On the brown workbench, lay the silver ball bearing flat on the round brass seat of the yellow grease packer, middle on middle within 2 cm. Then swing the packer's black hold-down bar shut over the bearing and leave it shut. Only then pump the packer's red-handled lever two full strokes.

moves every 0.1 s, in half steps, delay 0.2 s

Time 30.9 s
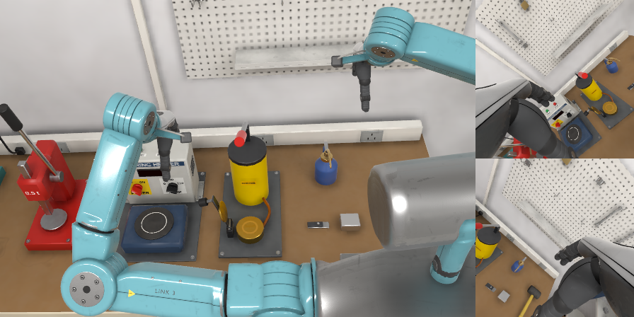C546 R546668464500600500504500600096t515488623i521606624m504606625e610642413 L445679435500600500496500400096t515512623i521394624m504394625e421680363

hold
R500504500 L500504500
R500518500e500516503 L500518500e499518502
R500534503e500532503 L500534500e499536504
R500548503e502544504 L500548503e500550507
R500554503e504548508 L500554503e500560510
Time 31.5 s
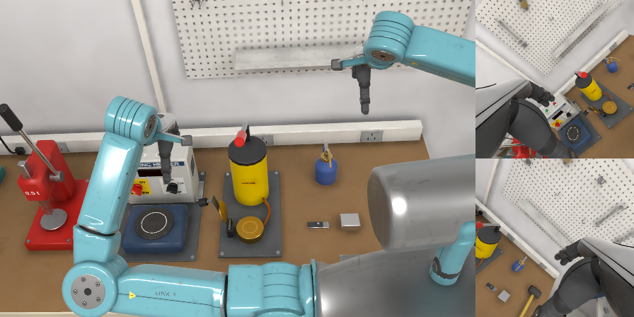C546 R546671464500600500503500600096t515488623i521606624m504606625e611643414 L445682434500600500496500400096t515512623i521394624m504394625e421682363

R500550500e504546508 L500548500e500556510
R500544500e503542507 L500542500e500550510
R500538500e501538506 L500538500e500544510
R500538500e501538506 L500540500e500546510
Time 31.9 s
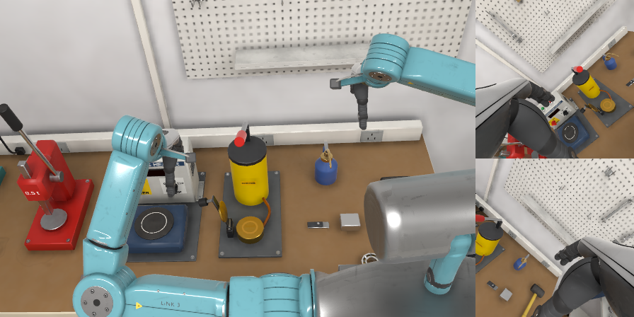C546 R546683465500600500503500600096t515488623i521606624m504606625e612655415 L445694435500600500496500400096t515512623i521394624m504394625e421696366

R500538500e502538504 L500540500e500548510
R498538499e501538506 L500538500e502546511
R500528497e500534503 L498530499e500536510
R500514497e498522499 L500514497e499520504
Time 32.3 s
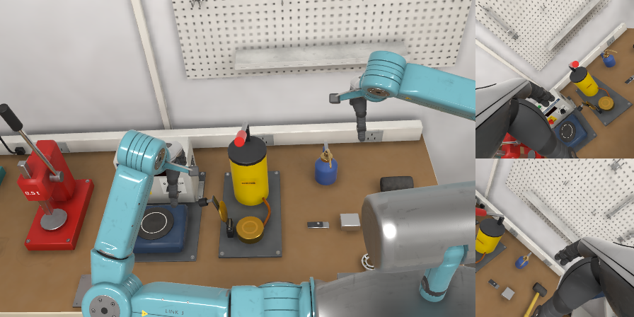C546 R546691465500600500504500600096t515488623i521606624m504606625e612664417 L445702435500600500496500400096t515512623i521394624m504394625e421707368

hold
hold
hold
R500502500
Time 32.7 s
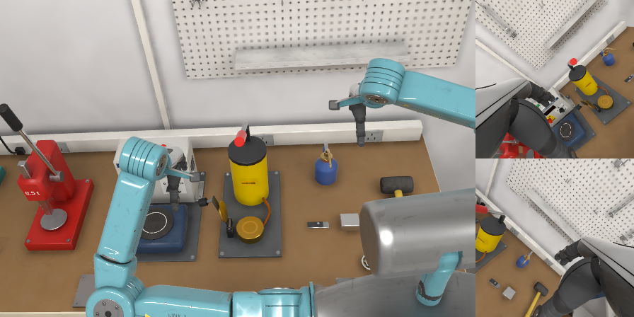C546 R546693465500600500503500600096t515488623i521606624m504606625e612666416 L445704435500600500496500400096t515512623i521394624m504394625e421709368

hold
L500504503
L498514510500498497500
L494532523496496495500
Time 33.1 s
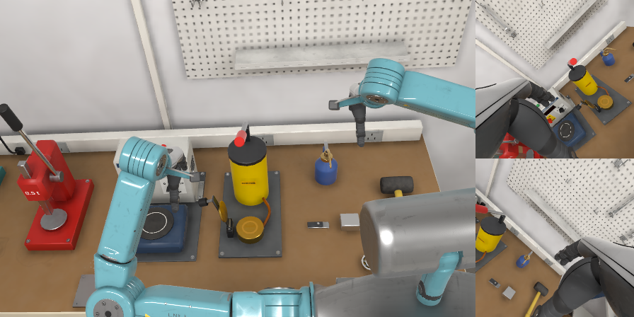C546 R546693464500600500503500600096t515488623i521606624m504606625e612666416 L445704435500600500496500400096t515512623i521394624m504394625e421709368

L494554537494496491500
L496576551492494490500e508552527
L501598562491492489500e514564536
L512618570488492489500e520574541
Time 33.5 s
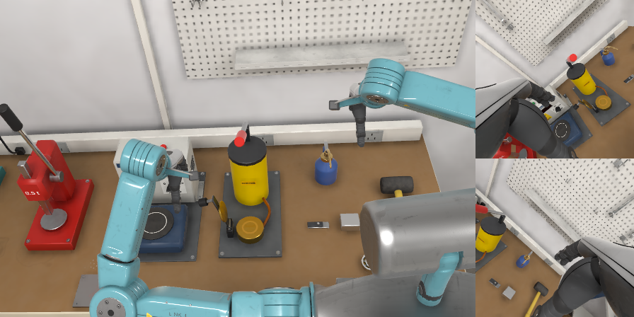C546 R546693464500600500503500600096t515488623i521606624m504606625e612666416 L444713440505600497499497400096t515512623i521394624m504394625e422713370

L525640572485494490500e528582544
L546658574484496491500e538590546
L570670571487500494500e550594547
L597674568491504496500e563594546
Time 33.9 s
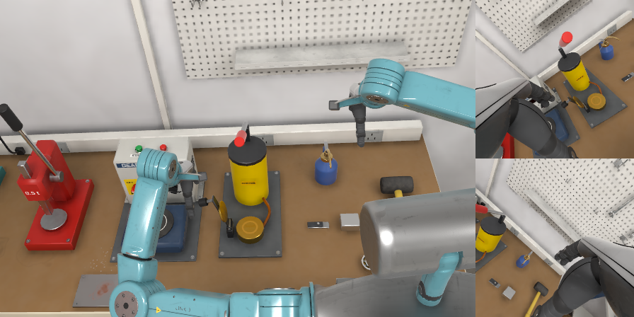C546 R546693464500600500504500600096t515488623i521606624m504606625e612666416 L448740455514598487503487401096t515512623i521394624m504394625e426728379

L622672559491508499500e574592547
L648666547494514501500
L670654533499518504500
L686636521504524505500
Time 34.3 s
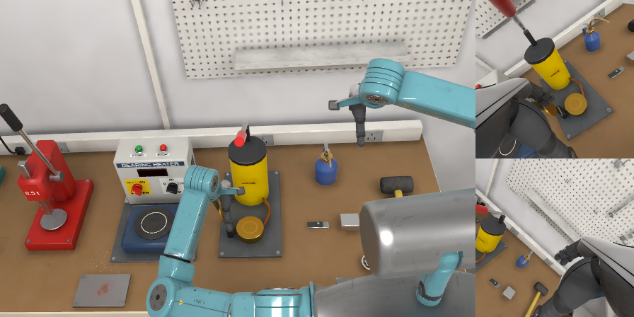C546 R546693464500600500503500600096t515488623i521606624m504606625e612666416 L470776468516596478499478403096t515512623i521394624m504394625e439748390

L697614504508528506500
L699592491513532506500
L695568480517534507500e599538518
L686546472519532504500e592528515
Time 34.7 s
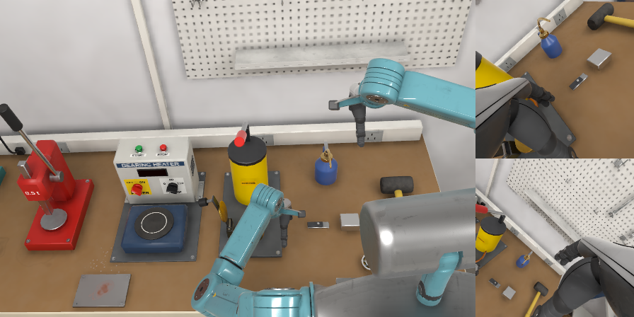C546 R546693464500600500503500600096t515488623i521606624m504606625e612666416 L515806472506597478479480404096t515512623i521394624m504394625e466766400

L671530466520530502500e585522508
L650518464520530499500e575516504
L625506465518526498500e563510500
L597500470514520498500e549506500
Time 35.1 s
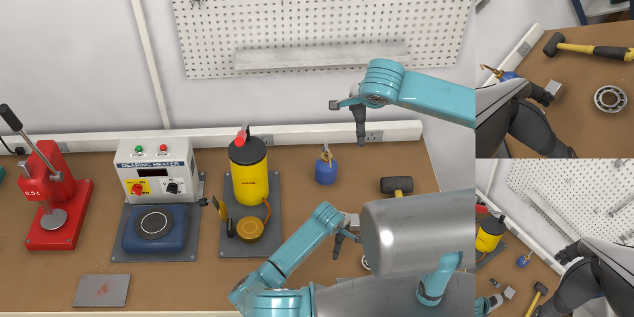C546 R546693464500600500503500600096t515488623i521606624m504606625e612666416 L548813467500599490460491409096t515512623i521394624m504394625e481770403

L568498477511514498500
L538498488506508499500
L515498496
hold
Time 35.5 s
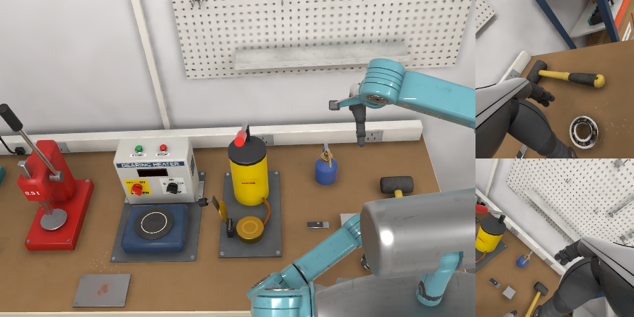C546 R546693464500600500503500600096t515488623i521606624m504606625e612666416 L567814462500600500448500415096t515512623i521394624m504394625e492772403

hold
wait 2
L498512499t500495501i500505501m500506500
L498526499t500489501i500511501m500511500
L498542499t500492501i500507501m500511500
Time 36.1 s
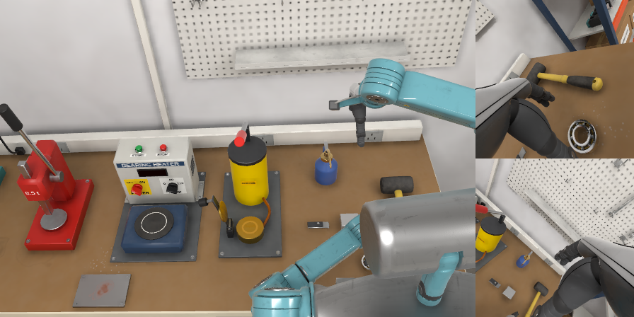C546 R546693464500600500503500600096t515488623i521606624m504606625e612666416 L568813462500600500447500415096t515512623i521394624m504394625e493772403

L500554500t500494500i500505500m500505500
L500560500
L501558498503500500500t500490501i500507501m500502500
L501546498t500498500i500501500m500501500
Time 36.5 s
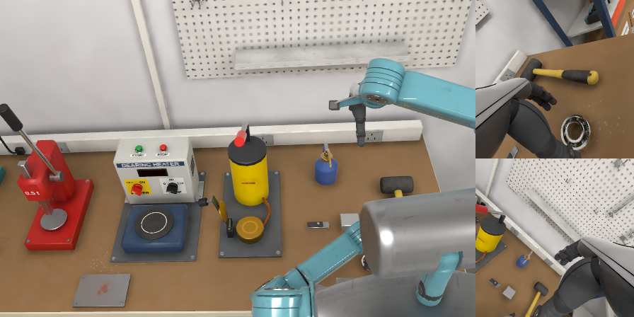C546 R546693464500600500503500600096t515488623i521606624m504606625e612666416 L568822462500600499447499415082t515502624i521404626m504405625e494773401

L500532497t500501500
L498516499
hold
hold
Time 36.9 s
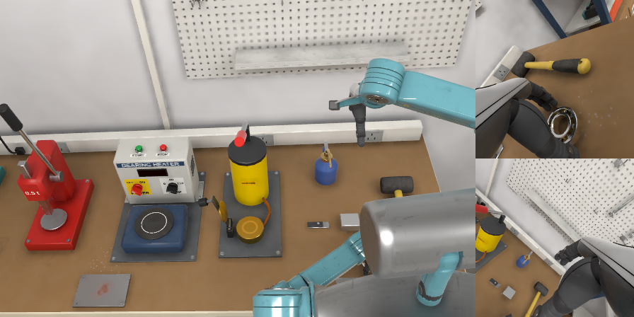C546 R546693464500600500503500600096t515488623i521606624m504606625e612666416 L568832462500600500447500415077t515498625i521407626m504406625e496775398

Lt500498500i500502500m500503500
Lt500493500i500507500m500508500
Lt500489500i500511500m500512500
Lt500489500i500511500m500512500
Lt500490500i500511500m500512500
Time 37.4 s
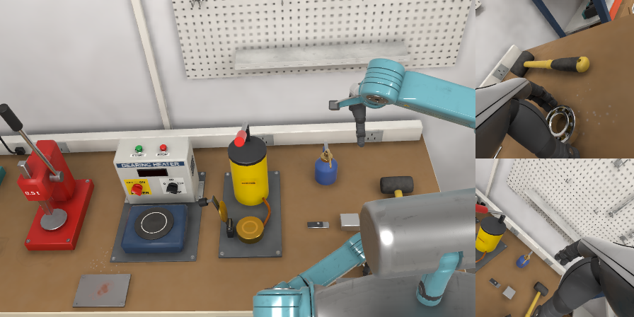C546 R546693464500600500503500600096t515488623i521606624m504606625e612666416 L568832462500600501447501415072t515497625i521409626m504410625e496775398

Lt500501500i500499500m500499500
Lt500492499i500503499m500501499
Lt501482498i500509499m500503499
L500498500t501476496i499514498m500507498
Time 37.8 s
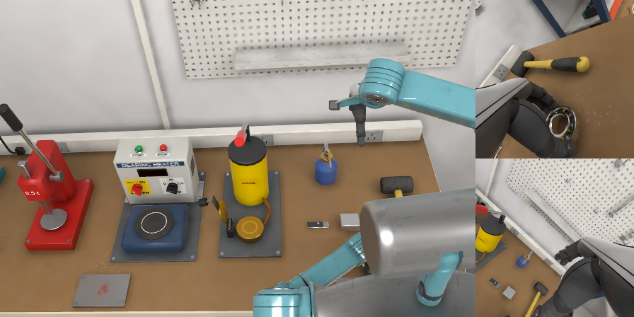C546 R546693464500600500503500600096t515488623i521606624m504606625e612666416 L568832462500600501447501415058t515491625i521417626m504418626e496775398

L500484503t501478497
L499464502t501476496i499518498m500511498
L489442505
L480430508
L480438508e472486519
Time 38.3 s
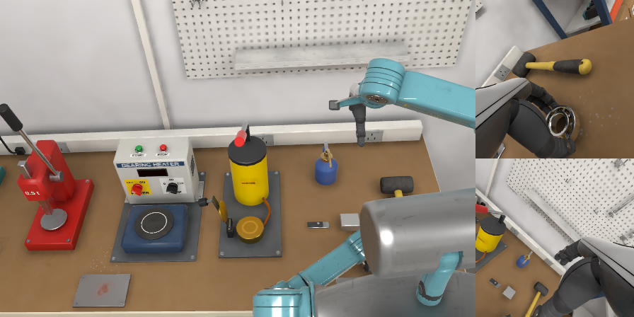C546 R546693464500600500503500600096t515488623i521606624m504606625e612666416 L567827462500600501447500415054t515488624i521418625m503419625e494774399

L483458507
L489480505
hold
hold
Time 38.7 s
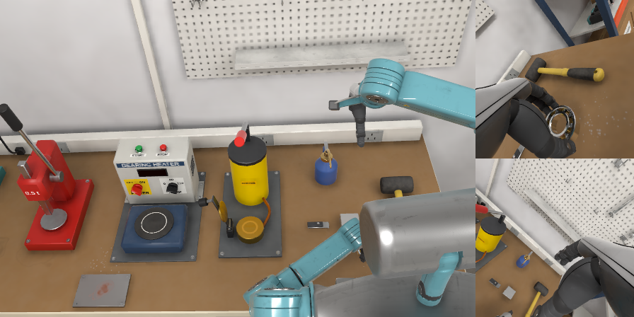C546 R546693464500600500503500600096t515488623i521606624m504606625e612666416 L563817463500600501447501415054t515488624i521419625m503419625e490772402

L487498505500498500500
L469496513500496500500
L446494521500492500500
L428492525500488500500
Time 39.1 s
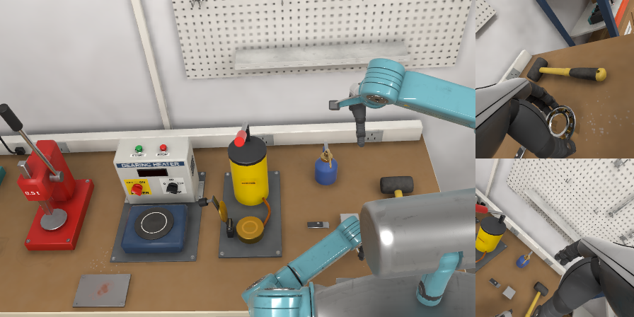C546 R546693464500600500503500600096t515488623i521606624m504606625e612666416 L561816464500600501448501415054t515488624i521419625m503419625e487772402

L412492531500484500500
L407490535500484500500
L406490537500484500500
L406490537500482500500
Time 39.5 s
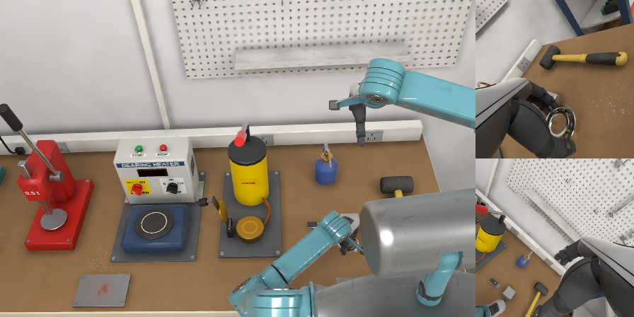C546 R546693464500600500503500600096t515488623i521606624m504606625e612666416 L545815470500600501457501410054t515488624i521419625m503419625e477771400

L404492535500482500500
L403492537500484500500
L403490537499484502500
L403490537500482500500e460476501
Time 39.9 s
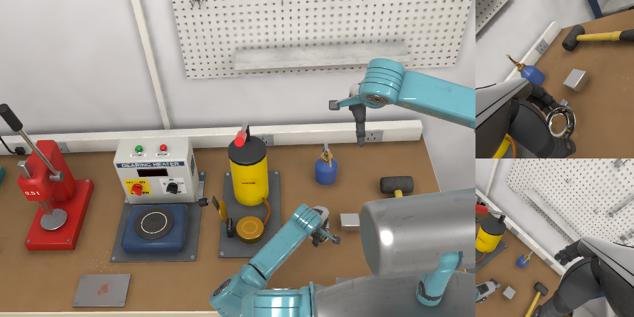C546 R546693464500600500503500600096t515488623i521606624m504606625e612666416 L524813477500600501468501405054t515488624i521419625m503419625e467767399

L404492535500482500500e461476500
L404496535500484500500e468478500
L406502537502484501500e474482502
L407508535502484501500
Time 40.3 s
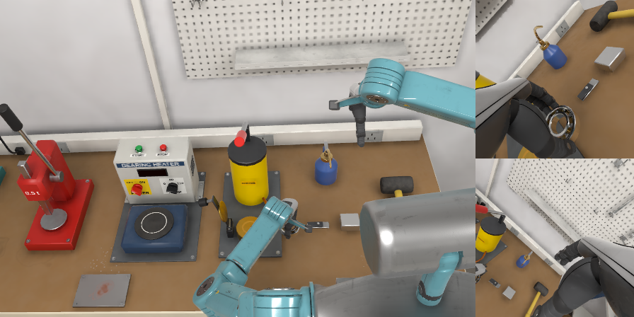C546 R546693464500600500503500600096t515488623i521606624m504606625e612666416 L503811485500600500480500402054t515488624i521419625m503419625e459763399

L411514533500484500500
L421518530500486500500
L441518522502488501500
L464512514502492501500
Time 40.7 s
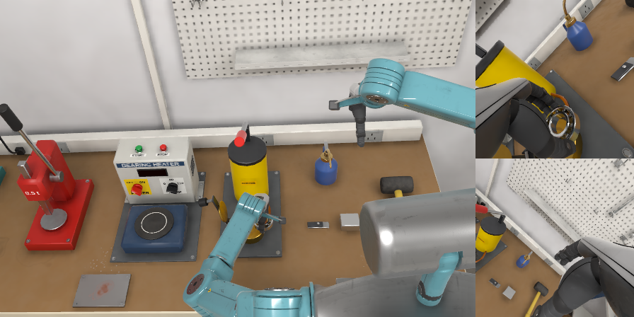C546 R546693464500600500503500600096t515488623i521606624m504606625e612666416 L483814492500600500492500400054t515488624i521419625m503419625e456760400

L483506507
hold
L500498500
hold
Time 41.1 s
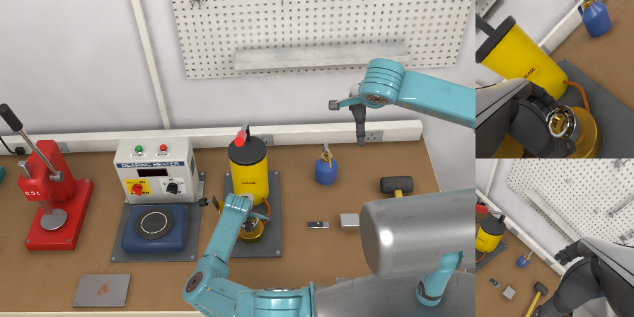C546 R546693464500600500503500600096t515488623i521606624m504606625e612666416 L476816495500600501497501400054t515488624i521419625m503419625e456759401

hold
L500506500
L500512500
L503520500
L503522500
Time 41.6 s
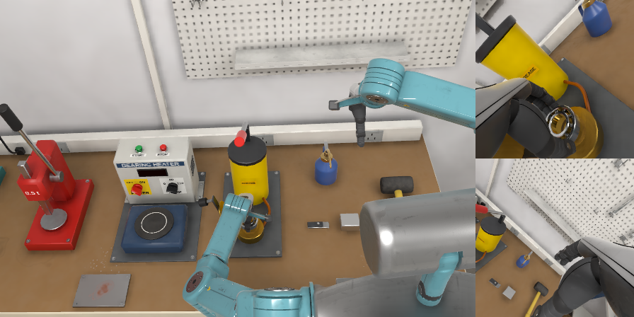C546 R546693464500600500503500600096t515488623i521606624m504606625e612666416 L476817495500600501497501400054t515488624i521419625m503419625e456759401

L500520500
L500516500t501481498i499512499m501507499
Lt500494500i500504500m500502500
L500502500t500501500i500499500m500499500
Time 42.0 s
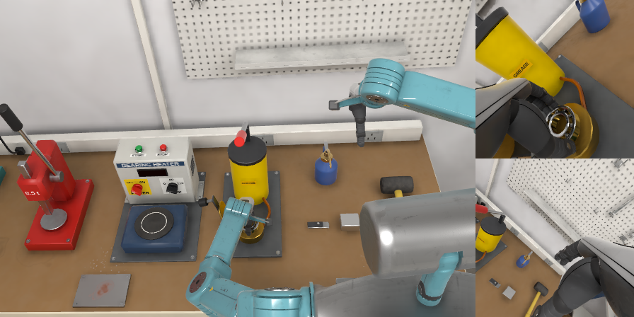C546 R546693464500600500503500600096t515488623i521606624m504606625e612666416 L476821495500600501497501400054t515488624i521419625m503419625e458761401

Lt500501500i500499500m500499500
Lt500501500i500498500m500498500
Lt500502500i500498500m500498500
Lt500505500i500495500m500495500
Lt500506500i500495500m500494500
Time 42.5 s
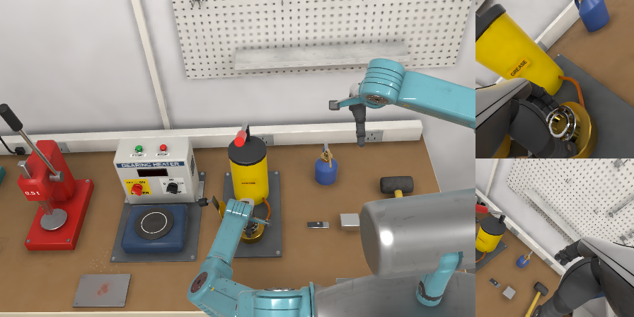C546 R546693464500600500503500600096t515488623i521606624m504606625e612666416 L476822495500600501497501400059t515491625i521416626m503417625e458761401

Lt500503500
Lm501498500
L500498500m501499500
L500484500
L500462500498500499500t500498500i500502500m500503500
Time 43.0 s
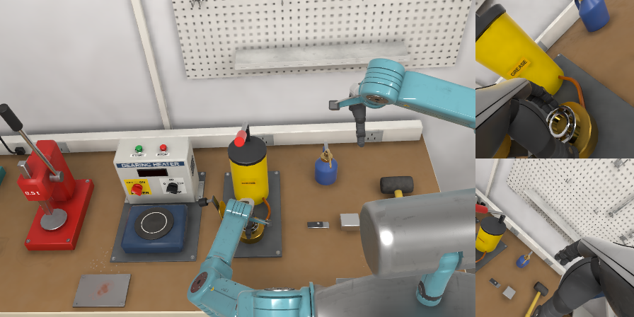C546 R546693464500600500503500600096t515488623i521606624m504606625e612666416 L476822495500600501497501400070t515496625i521411626m504411625e458761401

L496434499t500492500i500507500m500509500
L493410500t500489500i500511500m500512500
L488396499500500497500t500489500i500510500m500505500
L483392500499500494500t500497500i500505500m500505500
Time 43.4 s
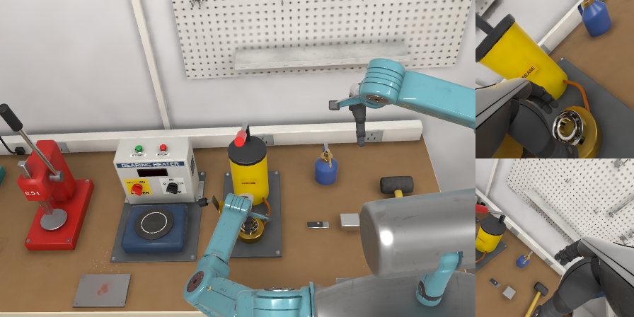C546 R546693464500600500503500600096t515488623i521606624m504606625e612666416 L476812495500600500497500400060t515491625i521416626m504417625e454757401

L470394501499500494500t500497500i500502500
L454402502499500494500t500499500i500503500m500502500
L429426504500500493500t500492499i500506499m500503499
L409454504499500494500t500499500i500501500m500501500
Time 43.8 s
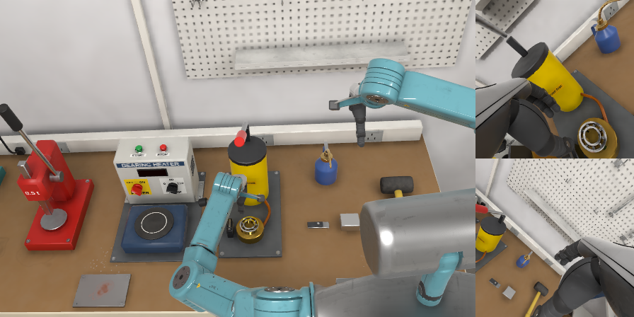C546 R546693464500600500503500600096t515488623i521606624m504606625e612666416 L471789495503600501497501400046t515484625i521423626m504424625e447749401

L399482505499500494500i500498500m500499500
L401500506m500499500
L422508504500500497500t500501500m500499500
L449506503
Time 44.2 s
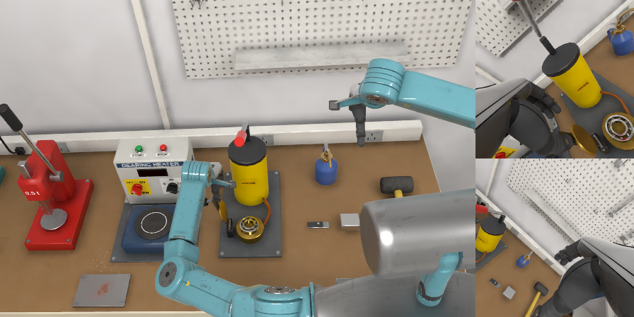C546 R546693464500600500503500600096t515488623i521606624m504606625e612666416 L452781495508600500497500400043t515482625i521425626m504424625e442743400

L477504501
L493502500
hold
L500500500
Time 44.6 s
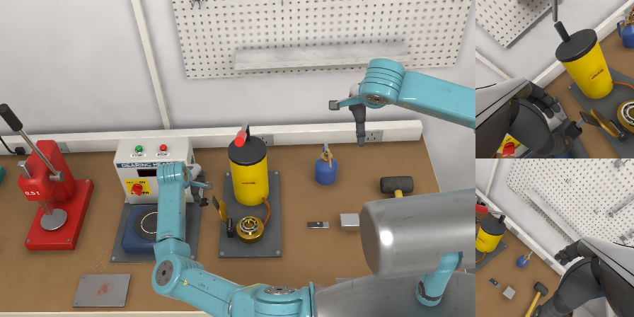C546 R546693464500600500503500600096t515488623i521606624m504606625e612666416 L442782496509600500496500400044t515483625i521424625m504424625e442742401

L502502501t500497500i500503500m500503500
L502510501i500502500m500501500
L503522500t501491499i500506499m500502500
L503536500t500497500i500503500m500503500
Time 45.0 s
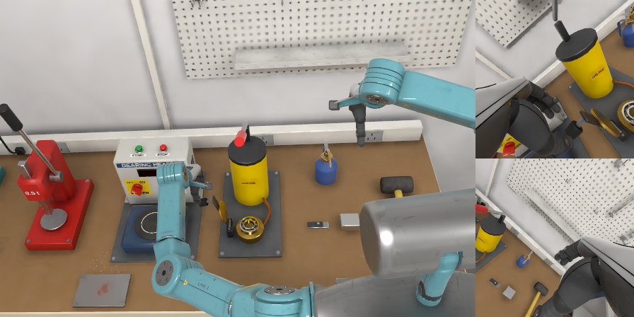C546 R546693464500600500503500600096t515488623i521606624m504606625e612666416 L442782496509600500497500400041t515481625i521426625m504425625e442742401

L503542500t500494499i500504500
L503538500t500501500i500499500
L503530500i500499500
hold
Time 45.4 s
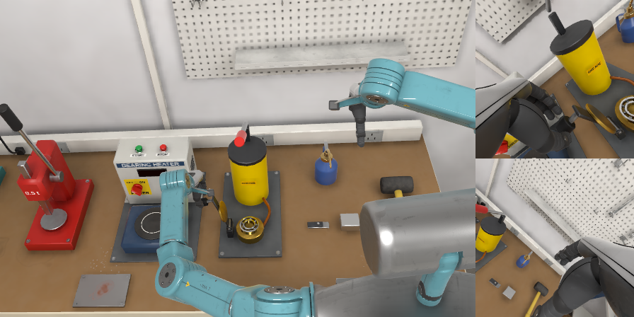C546 R546693464500600500503500600096t515488623i521606624m504606625e612666416 L443791496509600500497500400031t515475624i521430625m504428625e443745400

L500504500
hold
Lt500495500i500505500m500505500
Lt500490500i500511500m500511500
Lt500497500i500502500m500501500
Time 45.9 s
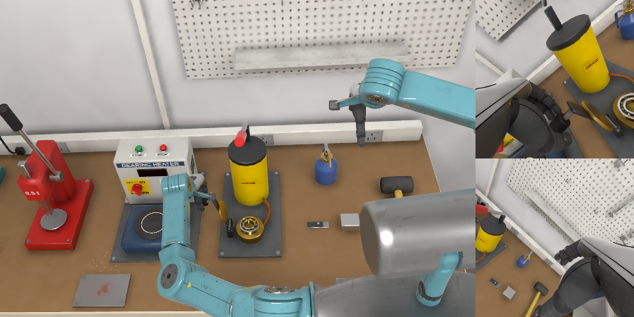C546 R546693464500600500503500600096t515488623i521606624m504606625e612666416 L443793496509600500497500400031t515476624i521430625m504429625e444746400

Lt500492498i499504498m500501499
Lt501485496i499508497m500503498
Lt501482495i499511497m500505498
L507496500
L520488499t501482495i500512497m500506499e495494497
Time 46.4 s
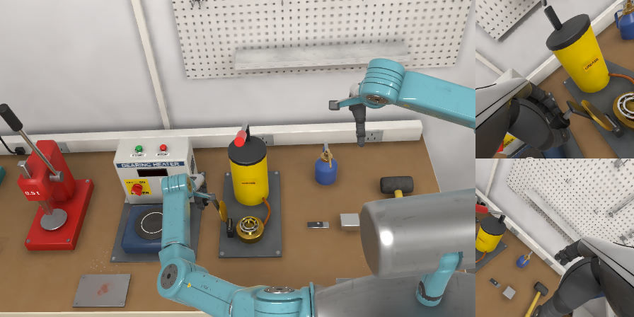C546 R546693464500600500503500600096t515488623i521606624m504606625e612666416 L443793495509600500497500400021t515470624i521435625m504434625e444746400

L540482499
L563478498500500503500
L580482497499500504500t502482494m500505498
L588492496
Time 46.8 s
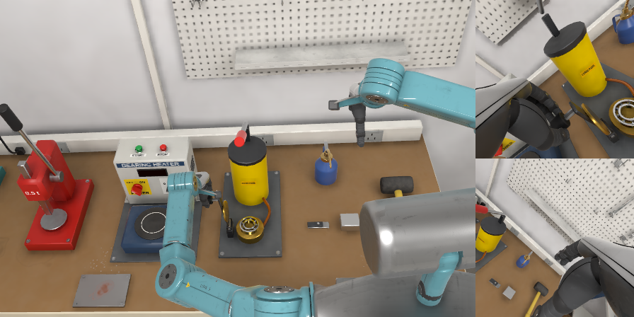C546 R546693464500600500503500600096t515488623i521606624m504606625e612666416 L449790495508600500497501400020t515470624i521435625m504435625e443745399

L591504496500502503500
L588516496
L586530496500500503500
L580540497500500503500
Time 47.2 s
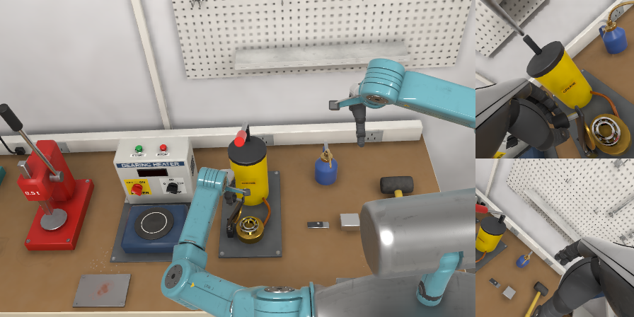C546 R546693464500600500503500600096t515488623i521606624m504606625e612666416 L467789494505600500496501400019t515470624i521435625m504436624e446748400

L574550498500500503500
L564560499500500503500i499513495m500501500
L552560500500500503500
L539552500500502503500
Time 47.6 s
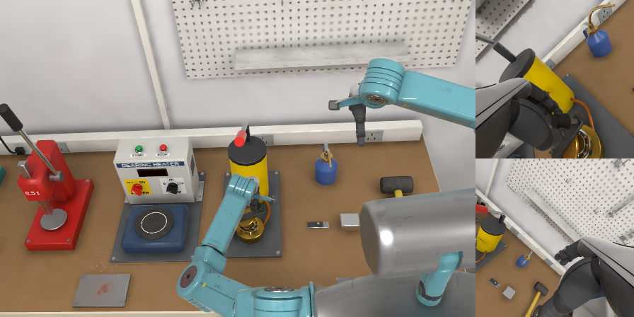C546 R546693464500600500503500600096t515488623i521606624m504606625e612666416 L484799494502600500497500400017t514469624i521435625m504439623e453755402

L526540501
L516528501
L510516502t503492498i500507498
Lt501500500i500499500
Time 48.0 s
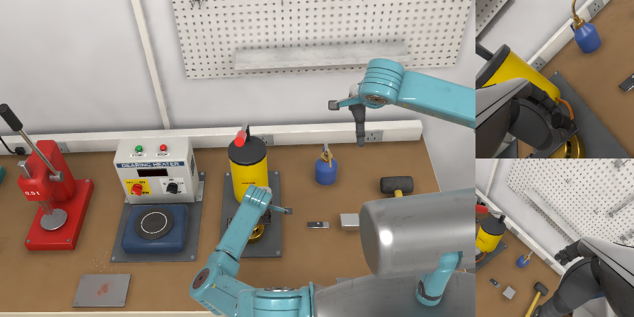C546 R546693464500600500503500600096t515488623i521606624m504606625e612666416 L490810494500600500497500400017t513469623i521435625m504439624e460760403

Lt501501500m500499500
L504504501500500500500t501501500i500498500m500498500
Lt502501500i500497500m500497500
Lt502501500i500497500m500497500
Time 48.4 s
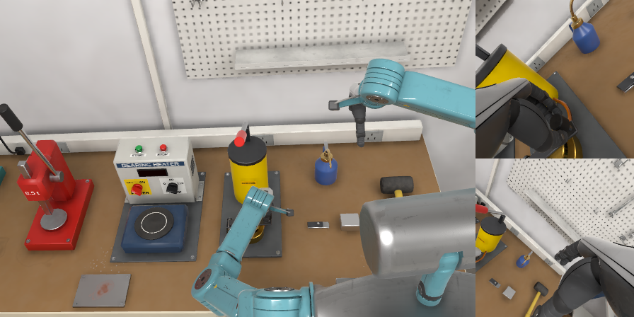C546 R546693464500600500503500600096t515488623i521606624m504606625e612666416 L491811494500600500496500400021t511472624i521434625m504438624e461761403

R500500500 Lt502504500i500496500m500494501
Lt502505500m500494501
Lm500495501
hold
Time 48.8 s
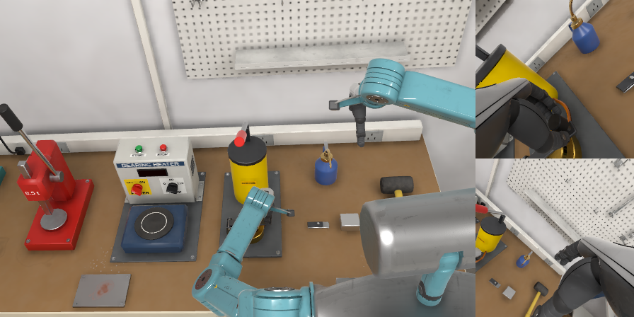C546 R546693464500600500503500600096t515488623i521606624m504606625e612666416 L492811494500600500497500400030t514476624i521429625m504431624e461761403

L500490500t501505501i500495501m500494501
L500474500t500506501i500494501m500494501
L493450495504502498500t500505500i500495500m500494500
L480424486510502497500t500507500i500494500m500493500e453480484
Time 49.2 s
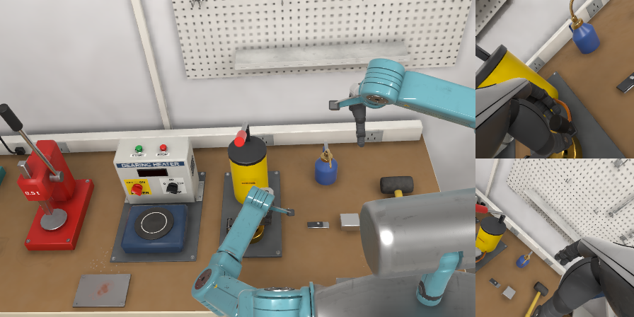C546 R546693464500600500503500600096t515488623i521606624m504606625e612666416 L492809494500600500497500400039t515480624i521426625m504426625e461761403

L465414473517504493500e432476462
L452420461526506487500
L443424453531508483500
L441426449533508484500
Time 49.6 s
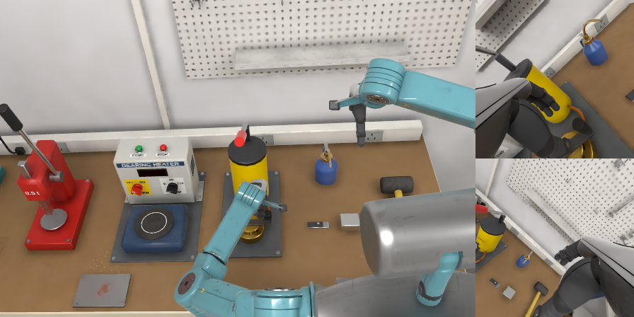C546 R546693465500600500503500600096t515488623i521606624m504606625e612666416 L485791489506599514494514401053t515487625i521419626m504419625e447756394

L443424453533508484500
L445424459534508483500
L453420467534508483500
L460416474533508484500
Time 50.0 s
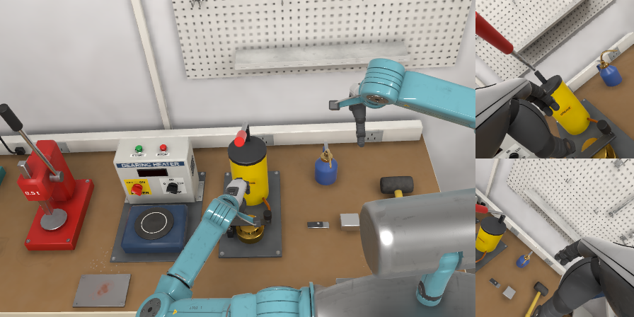C546 R546693464500600500503500600096t515488623i521606624m504606625e612666416 L475777481516592534492536407054t515488625i521419626m504418625e434748379

L469412485535508485500
L476408496536510484500
L484404506534508483500
L491400516533508484500
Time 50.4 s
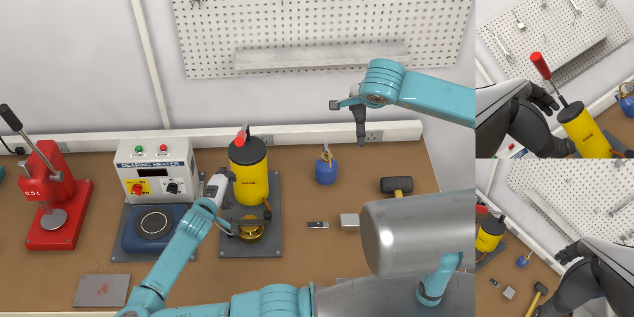C546 R546693464500600500503500600096t515488623i521606624m504606625e612666416 L468758477529578555492560420054t515488625i521419626m504418625e425735365

L498400523532508486500
L503404527532506486500
L506420523526504487500
L505442518519504491500
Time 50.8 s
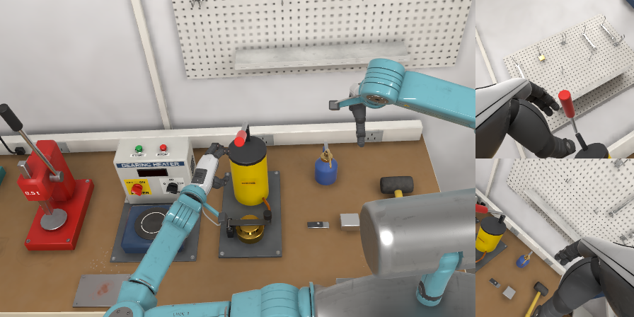C546 R546693464500600500503500600096t515488623i521606624m504606625e612666416 L467736481540559570495578438054t515488625i521419626m504418625e423728364

L502466511511502495500
hold
hold
hold
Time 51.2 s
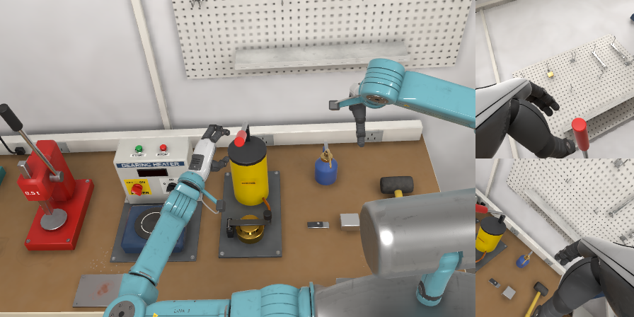C546 R546693464500600500503500600096t515488623i521606624m504606625e612666416 L468724484545548576498585448054t515488625i521419626m504418625e424729368

hold
L506506509t500493500i500505500m500505500
L512512521
L519520533t500494500i500505500m500505500
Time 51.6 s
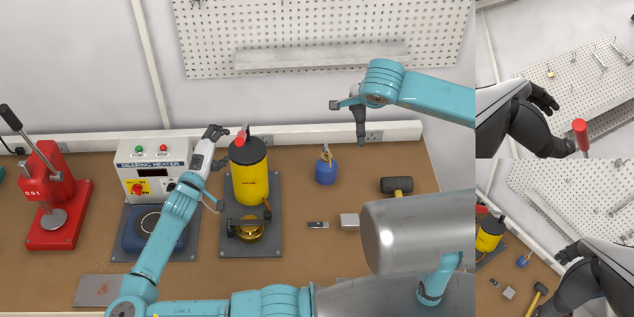C546 R546693464500600500503500600096t515488623i521606624m504606625e612666416 L468724485545548576498585448054t515488625i521419626m504419625e424729368

L525526542t500499500i500501500m500501500
L528528547t500495499i500504499m500502499
L528528544t500498500i500503500m500503500
L522522535t500496500i500503500m500502500
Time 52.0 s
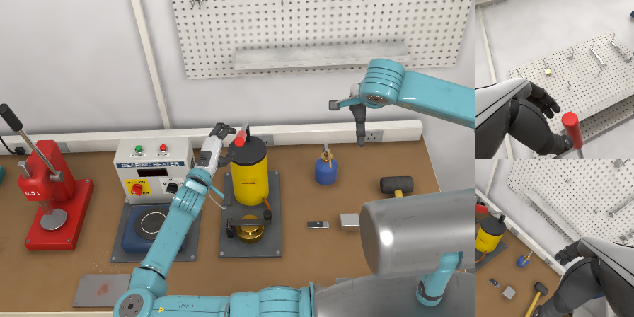C546 R546693464500600500503500600096t515488623i521606624m504606625e612666416 L473730493545548576498585447041t515481624i521425625m504424625e428736377

L516516526t501492498i500506499m500504499
L508508513t500501500i500499500m500501500
Li500498500
hold
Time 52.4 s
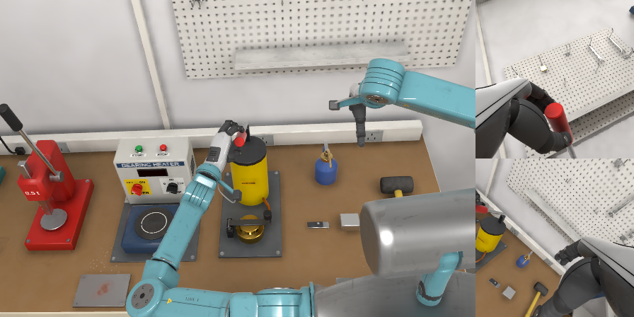C546 R546693464500600500503500600096t515488623i521606624m504606625e612666416 L476734499545548576498585447031t516475623i521430625m504428625e431740383

Lt500498500i500503500m500502500
Lt500492500i500509500m500508500
Lt500498500i500503500m500502500
Lt500495499i500502499m500502499
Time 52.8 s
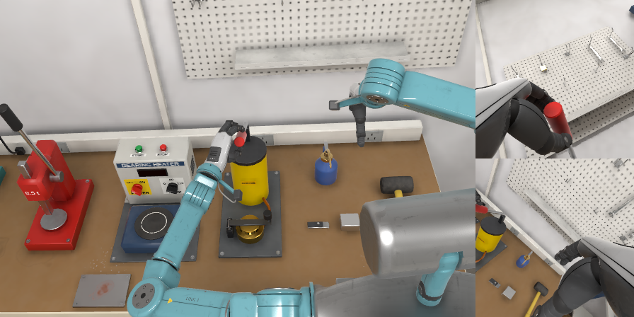C546 R546693464500600500503500600096t515488623i521606624m504606625e612666416 L476734499545548576498585448033t515477624i521429625m504428625e431740383

Lt501489498i500505499m500503499
Lt501484496i500509498m500506499
L501502498503500500500
L500514493507500500500t501486496i499509498
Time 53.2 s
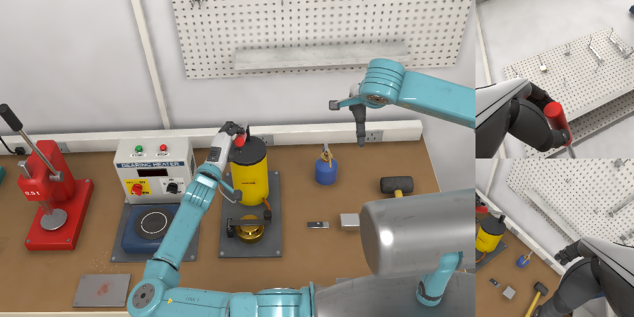C546 R546693464500600500503500600096t515488623i521606624m504606625e612666416 L476734499545548576498585447022t515471624i521434625m504433624e431740383

L500534483513500499500m501504499
L498564472523500499500i499510497
L497588466531500497500
L496606471536500498500t501488497i500511497m500505498
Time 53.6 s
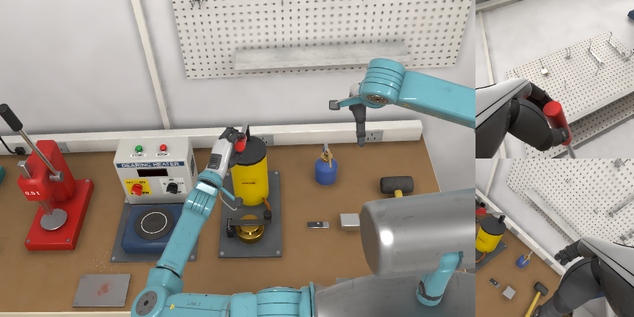C546 R546693464500600500503500600096t515488623i521606624m504606625e612666416 L476740496545539580499590457021t515469624i521433625m504433625e434748379

L498614479536500498500
L498618489534500500500
L498612499532500500500
L500592507523500499500
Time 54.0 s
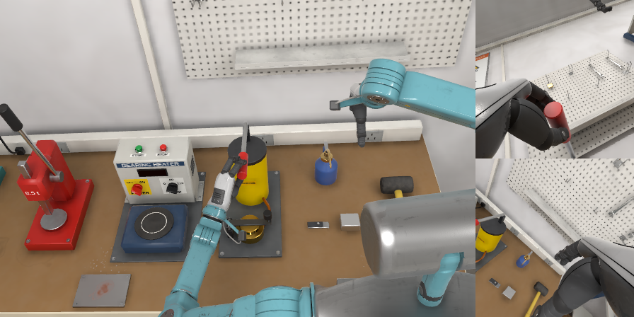C546 R546693464500600500503500600096t515488623i521606624m504606625e612666416 L476757491545517587500598481021t515469624i522433625m504433625e441758377

L500564510513500499500
L501520506499500502500
L499480502484498501500
L497442500472498502500
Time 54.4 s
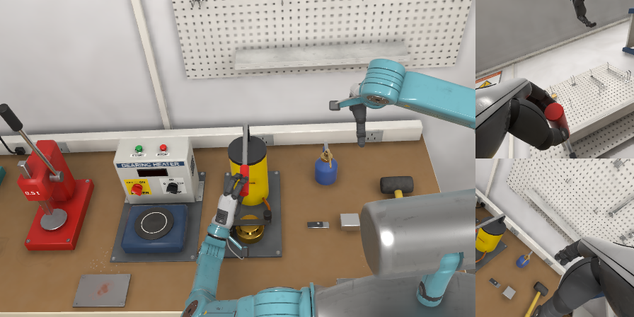C546 R546693464500600500503500600096t515488623i521606624m504606625e612666416 L476771492546501589501600498021t514469624i522434625m504432625e454766386

L498414503463500504500t503488496
L499400512461500504500
L501398520460500501500
L501400530460500501500
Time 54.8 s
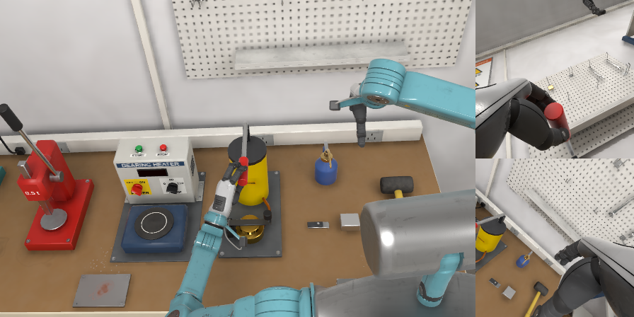C546 R546693464500600500503500600096t515488623i521606624m504606625e612666416 L476754492545523586499597475021t515470624i522434625m504434624e440758377

L504406537464502502500
L504428532472500502500
L501456523482500502500
L500492503497500500500
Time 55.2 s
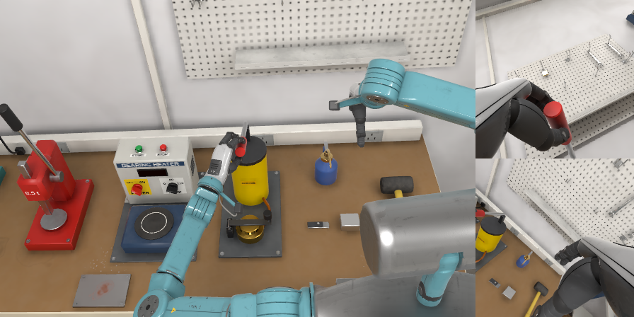C546 R546693464500600500503500600096t515488623i521606624m504606625e612666416 L476736498545545577498587451020t516470624i522434625m504434624e432743382

L500526486511500498500
L500562473524500497500
L499588467533500499500
L497606469537500499500
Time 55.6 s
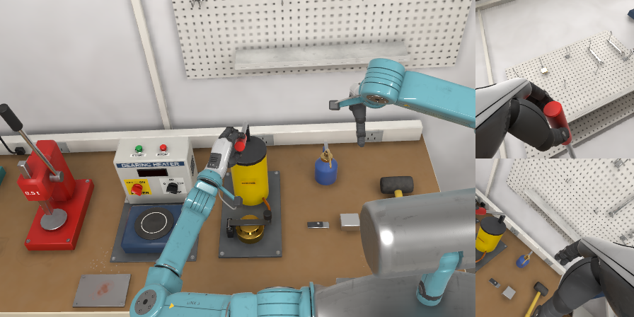C546 R546693464500600500503500600096t515488623i521606624m504606625e612666416 L476739496545540580499590456020t516469623i522434625m504434625e434747380

L499614477538500498500
L498618489536498498500
L498616499533498499500
L501594506524500500500
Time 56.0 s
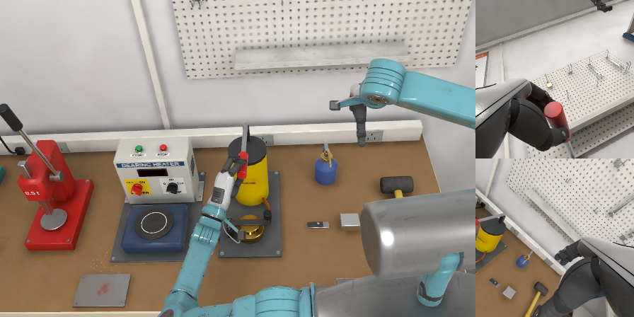C546 R546693464500600500503500600096t515488623i521606624m504606625e612666416 L476759491546515588500599483021t516469623i522434625m504433625e444761378

L501566508514500500500
L499522504500500500500
L500482500486498502500
L498442499473498503500
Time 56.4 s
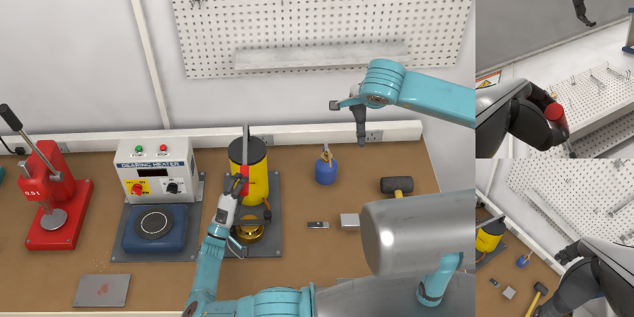C546 R546693464500600500503500600096t515488623i521606624m504606625e612666416 L476771492546503589501600497021t515470624i522434625m504433625e453767386

L499416502466500503500
L500402510462500502500
L501400520460500501500
L502402528462500502500
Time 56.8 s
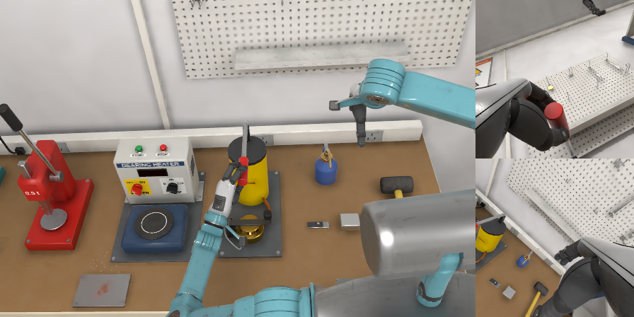C546 R546693464500600500503500600096t515488623i521606624m504606625e612666416 L476757492545519587499598479021t515470624i522434625m504433624e444761378

L503408534466500503500
L503430531473500500500
L503454524483500500500
L501476513492500501500
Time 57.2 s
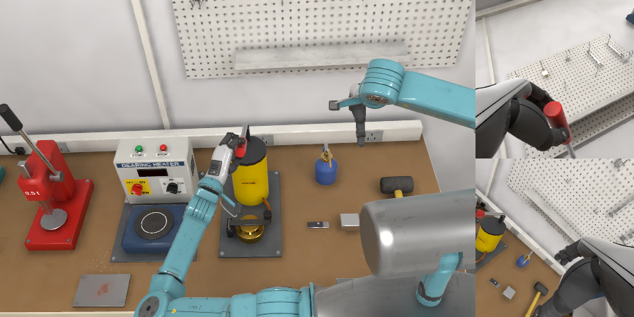C546 R546693464500600500503500600096t515488623i521606624m504606625e612666416 L476737498545544578498587451020t516469623i522434625m504434625e432744381

L499492504497500500500
L500498500
hold
Lt501491498i499508498m500503499
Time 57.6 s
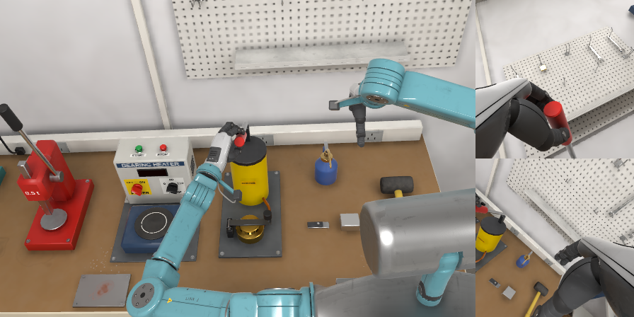C546 R546693464500600500503500600096t515488623i521606624m504606625e612666416 L476734499545548575498585447020t516470624i522434625m504434625e431739383

Lt500497499i500503499m500501499
Lt500501500i500499500m500499500
Lt500501500m500498500
Lt500501500i500498500m500498500
Lt500501500i500497500m500497500
Lt500506500i500494500m500494500
Lt500509500i500493500m500494501
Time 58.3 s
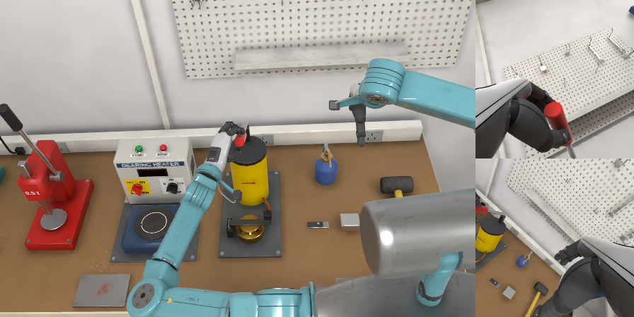C546 R546693464500600500503500600096t515488623i521606624m504606625e612666416 L476734499545547576498585448025t516473624i522432625m504432624e431740383

L500500500m500495501
hold
L498498499i499498500m500498500
L494492488t500507501i499493500m500493500
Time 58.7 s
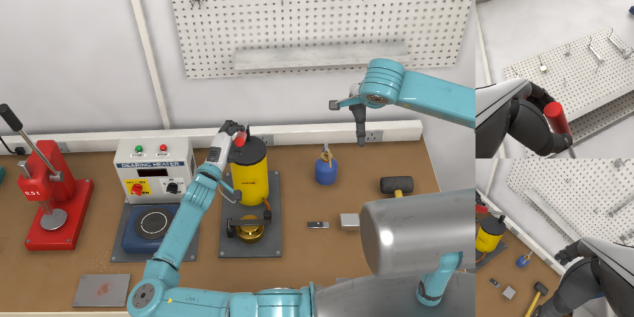C546 R546693464500600500503500600096t515488623i521606624m504606625e612666416 L476734499545547576498585448040t515481624i522425625m504426625e431740383

L486484475i500493500m500493500
L472474456
L463464442
L465466441
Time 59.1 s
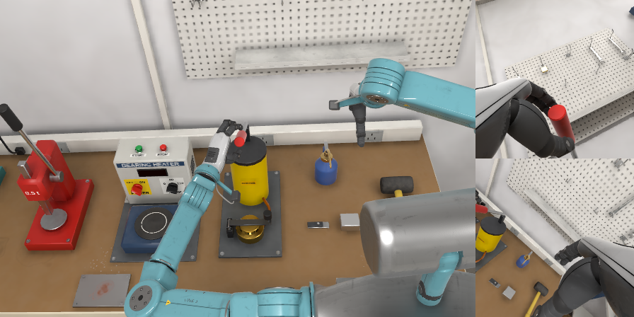C546 R546693465500600500503500600096t515488623i521606624m504606625e612666416 L475732497545547576498585448052t515486625i521419625m504420625e430738381

L473470452
L475474458
L478476465
L482480470
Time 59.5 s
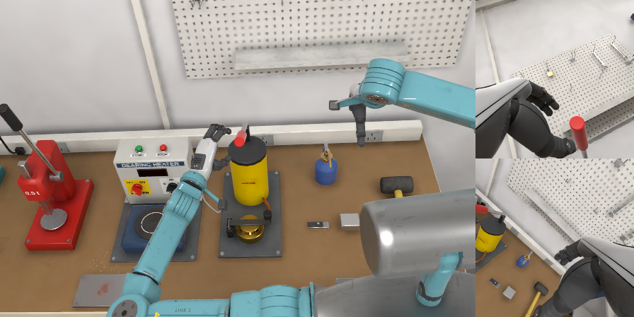C546 R546693464500600500503500600096t515488623i521606624m504606625e612666416 L467724484545547576498585448055t515488625i521418625m504418625e423728366

L489488480
hold
hold
hold
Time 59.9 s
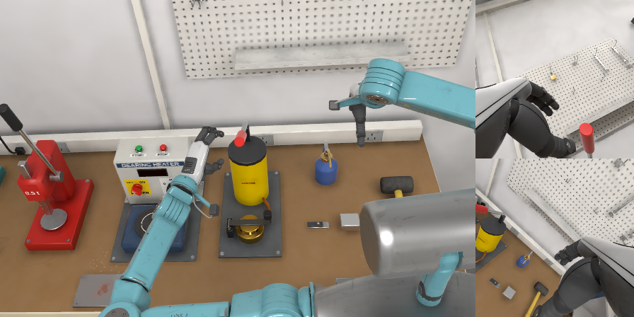C546 R546693464500600500503500600096t515488623i521606624m504606625e612666416 L464721478545547576498585448055t515488625i521418625m504418625e422724361

L500500500
hold
hold
hold
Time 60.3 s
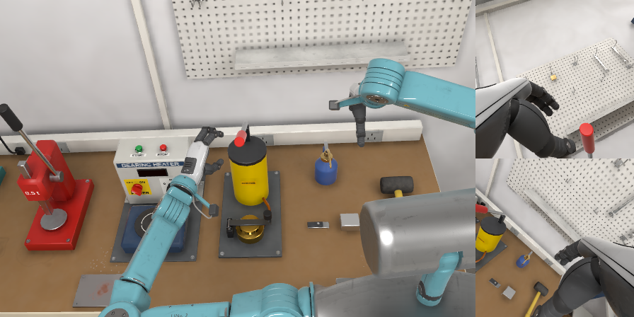C546 R546693464500600500503500600096t515488623i521606624m504606625e612666416 L464721478545547576498585448055t515488625i521418625m504418625e422724361

hold
hold
hold
hold
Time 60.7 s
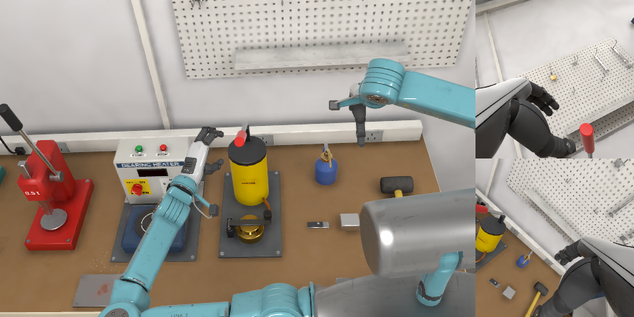C546 R546693464500600500503500600096t515488623i521606624m504606625e612666416 L464721478545547576498585448055t515488625i521418625m504418625e422724361

done
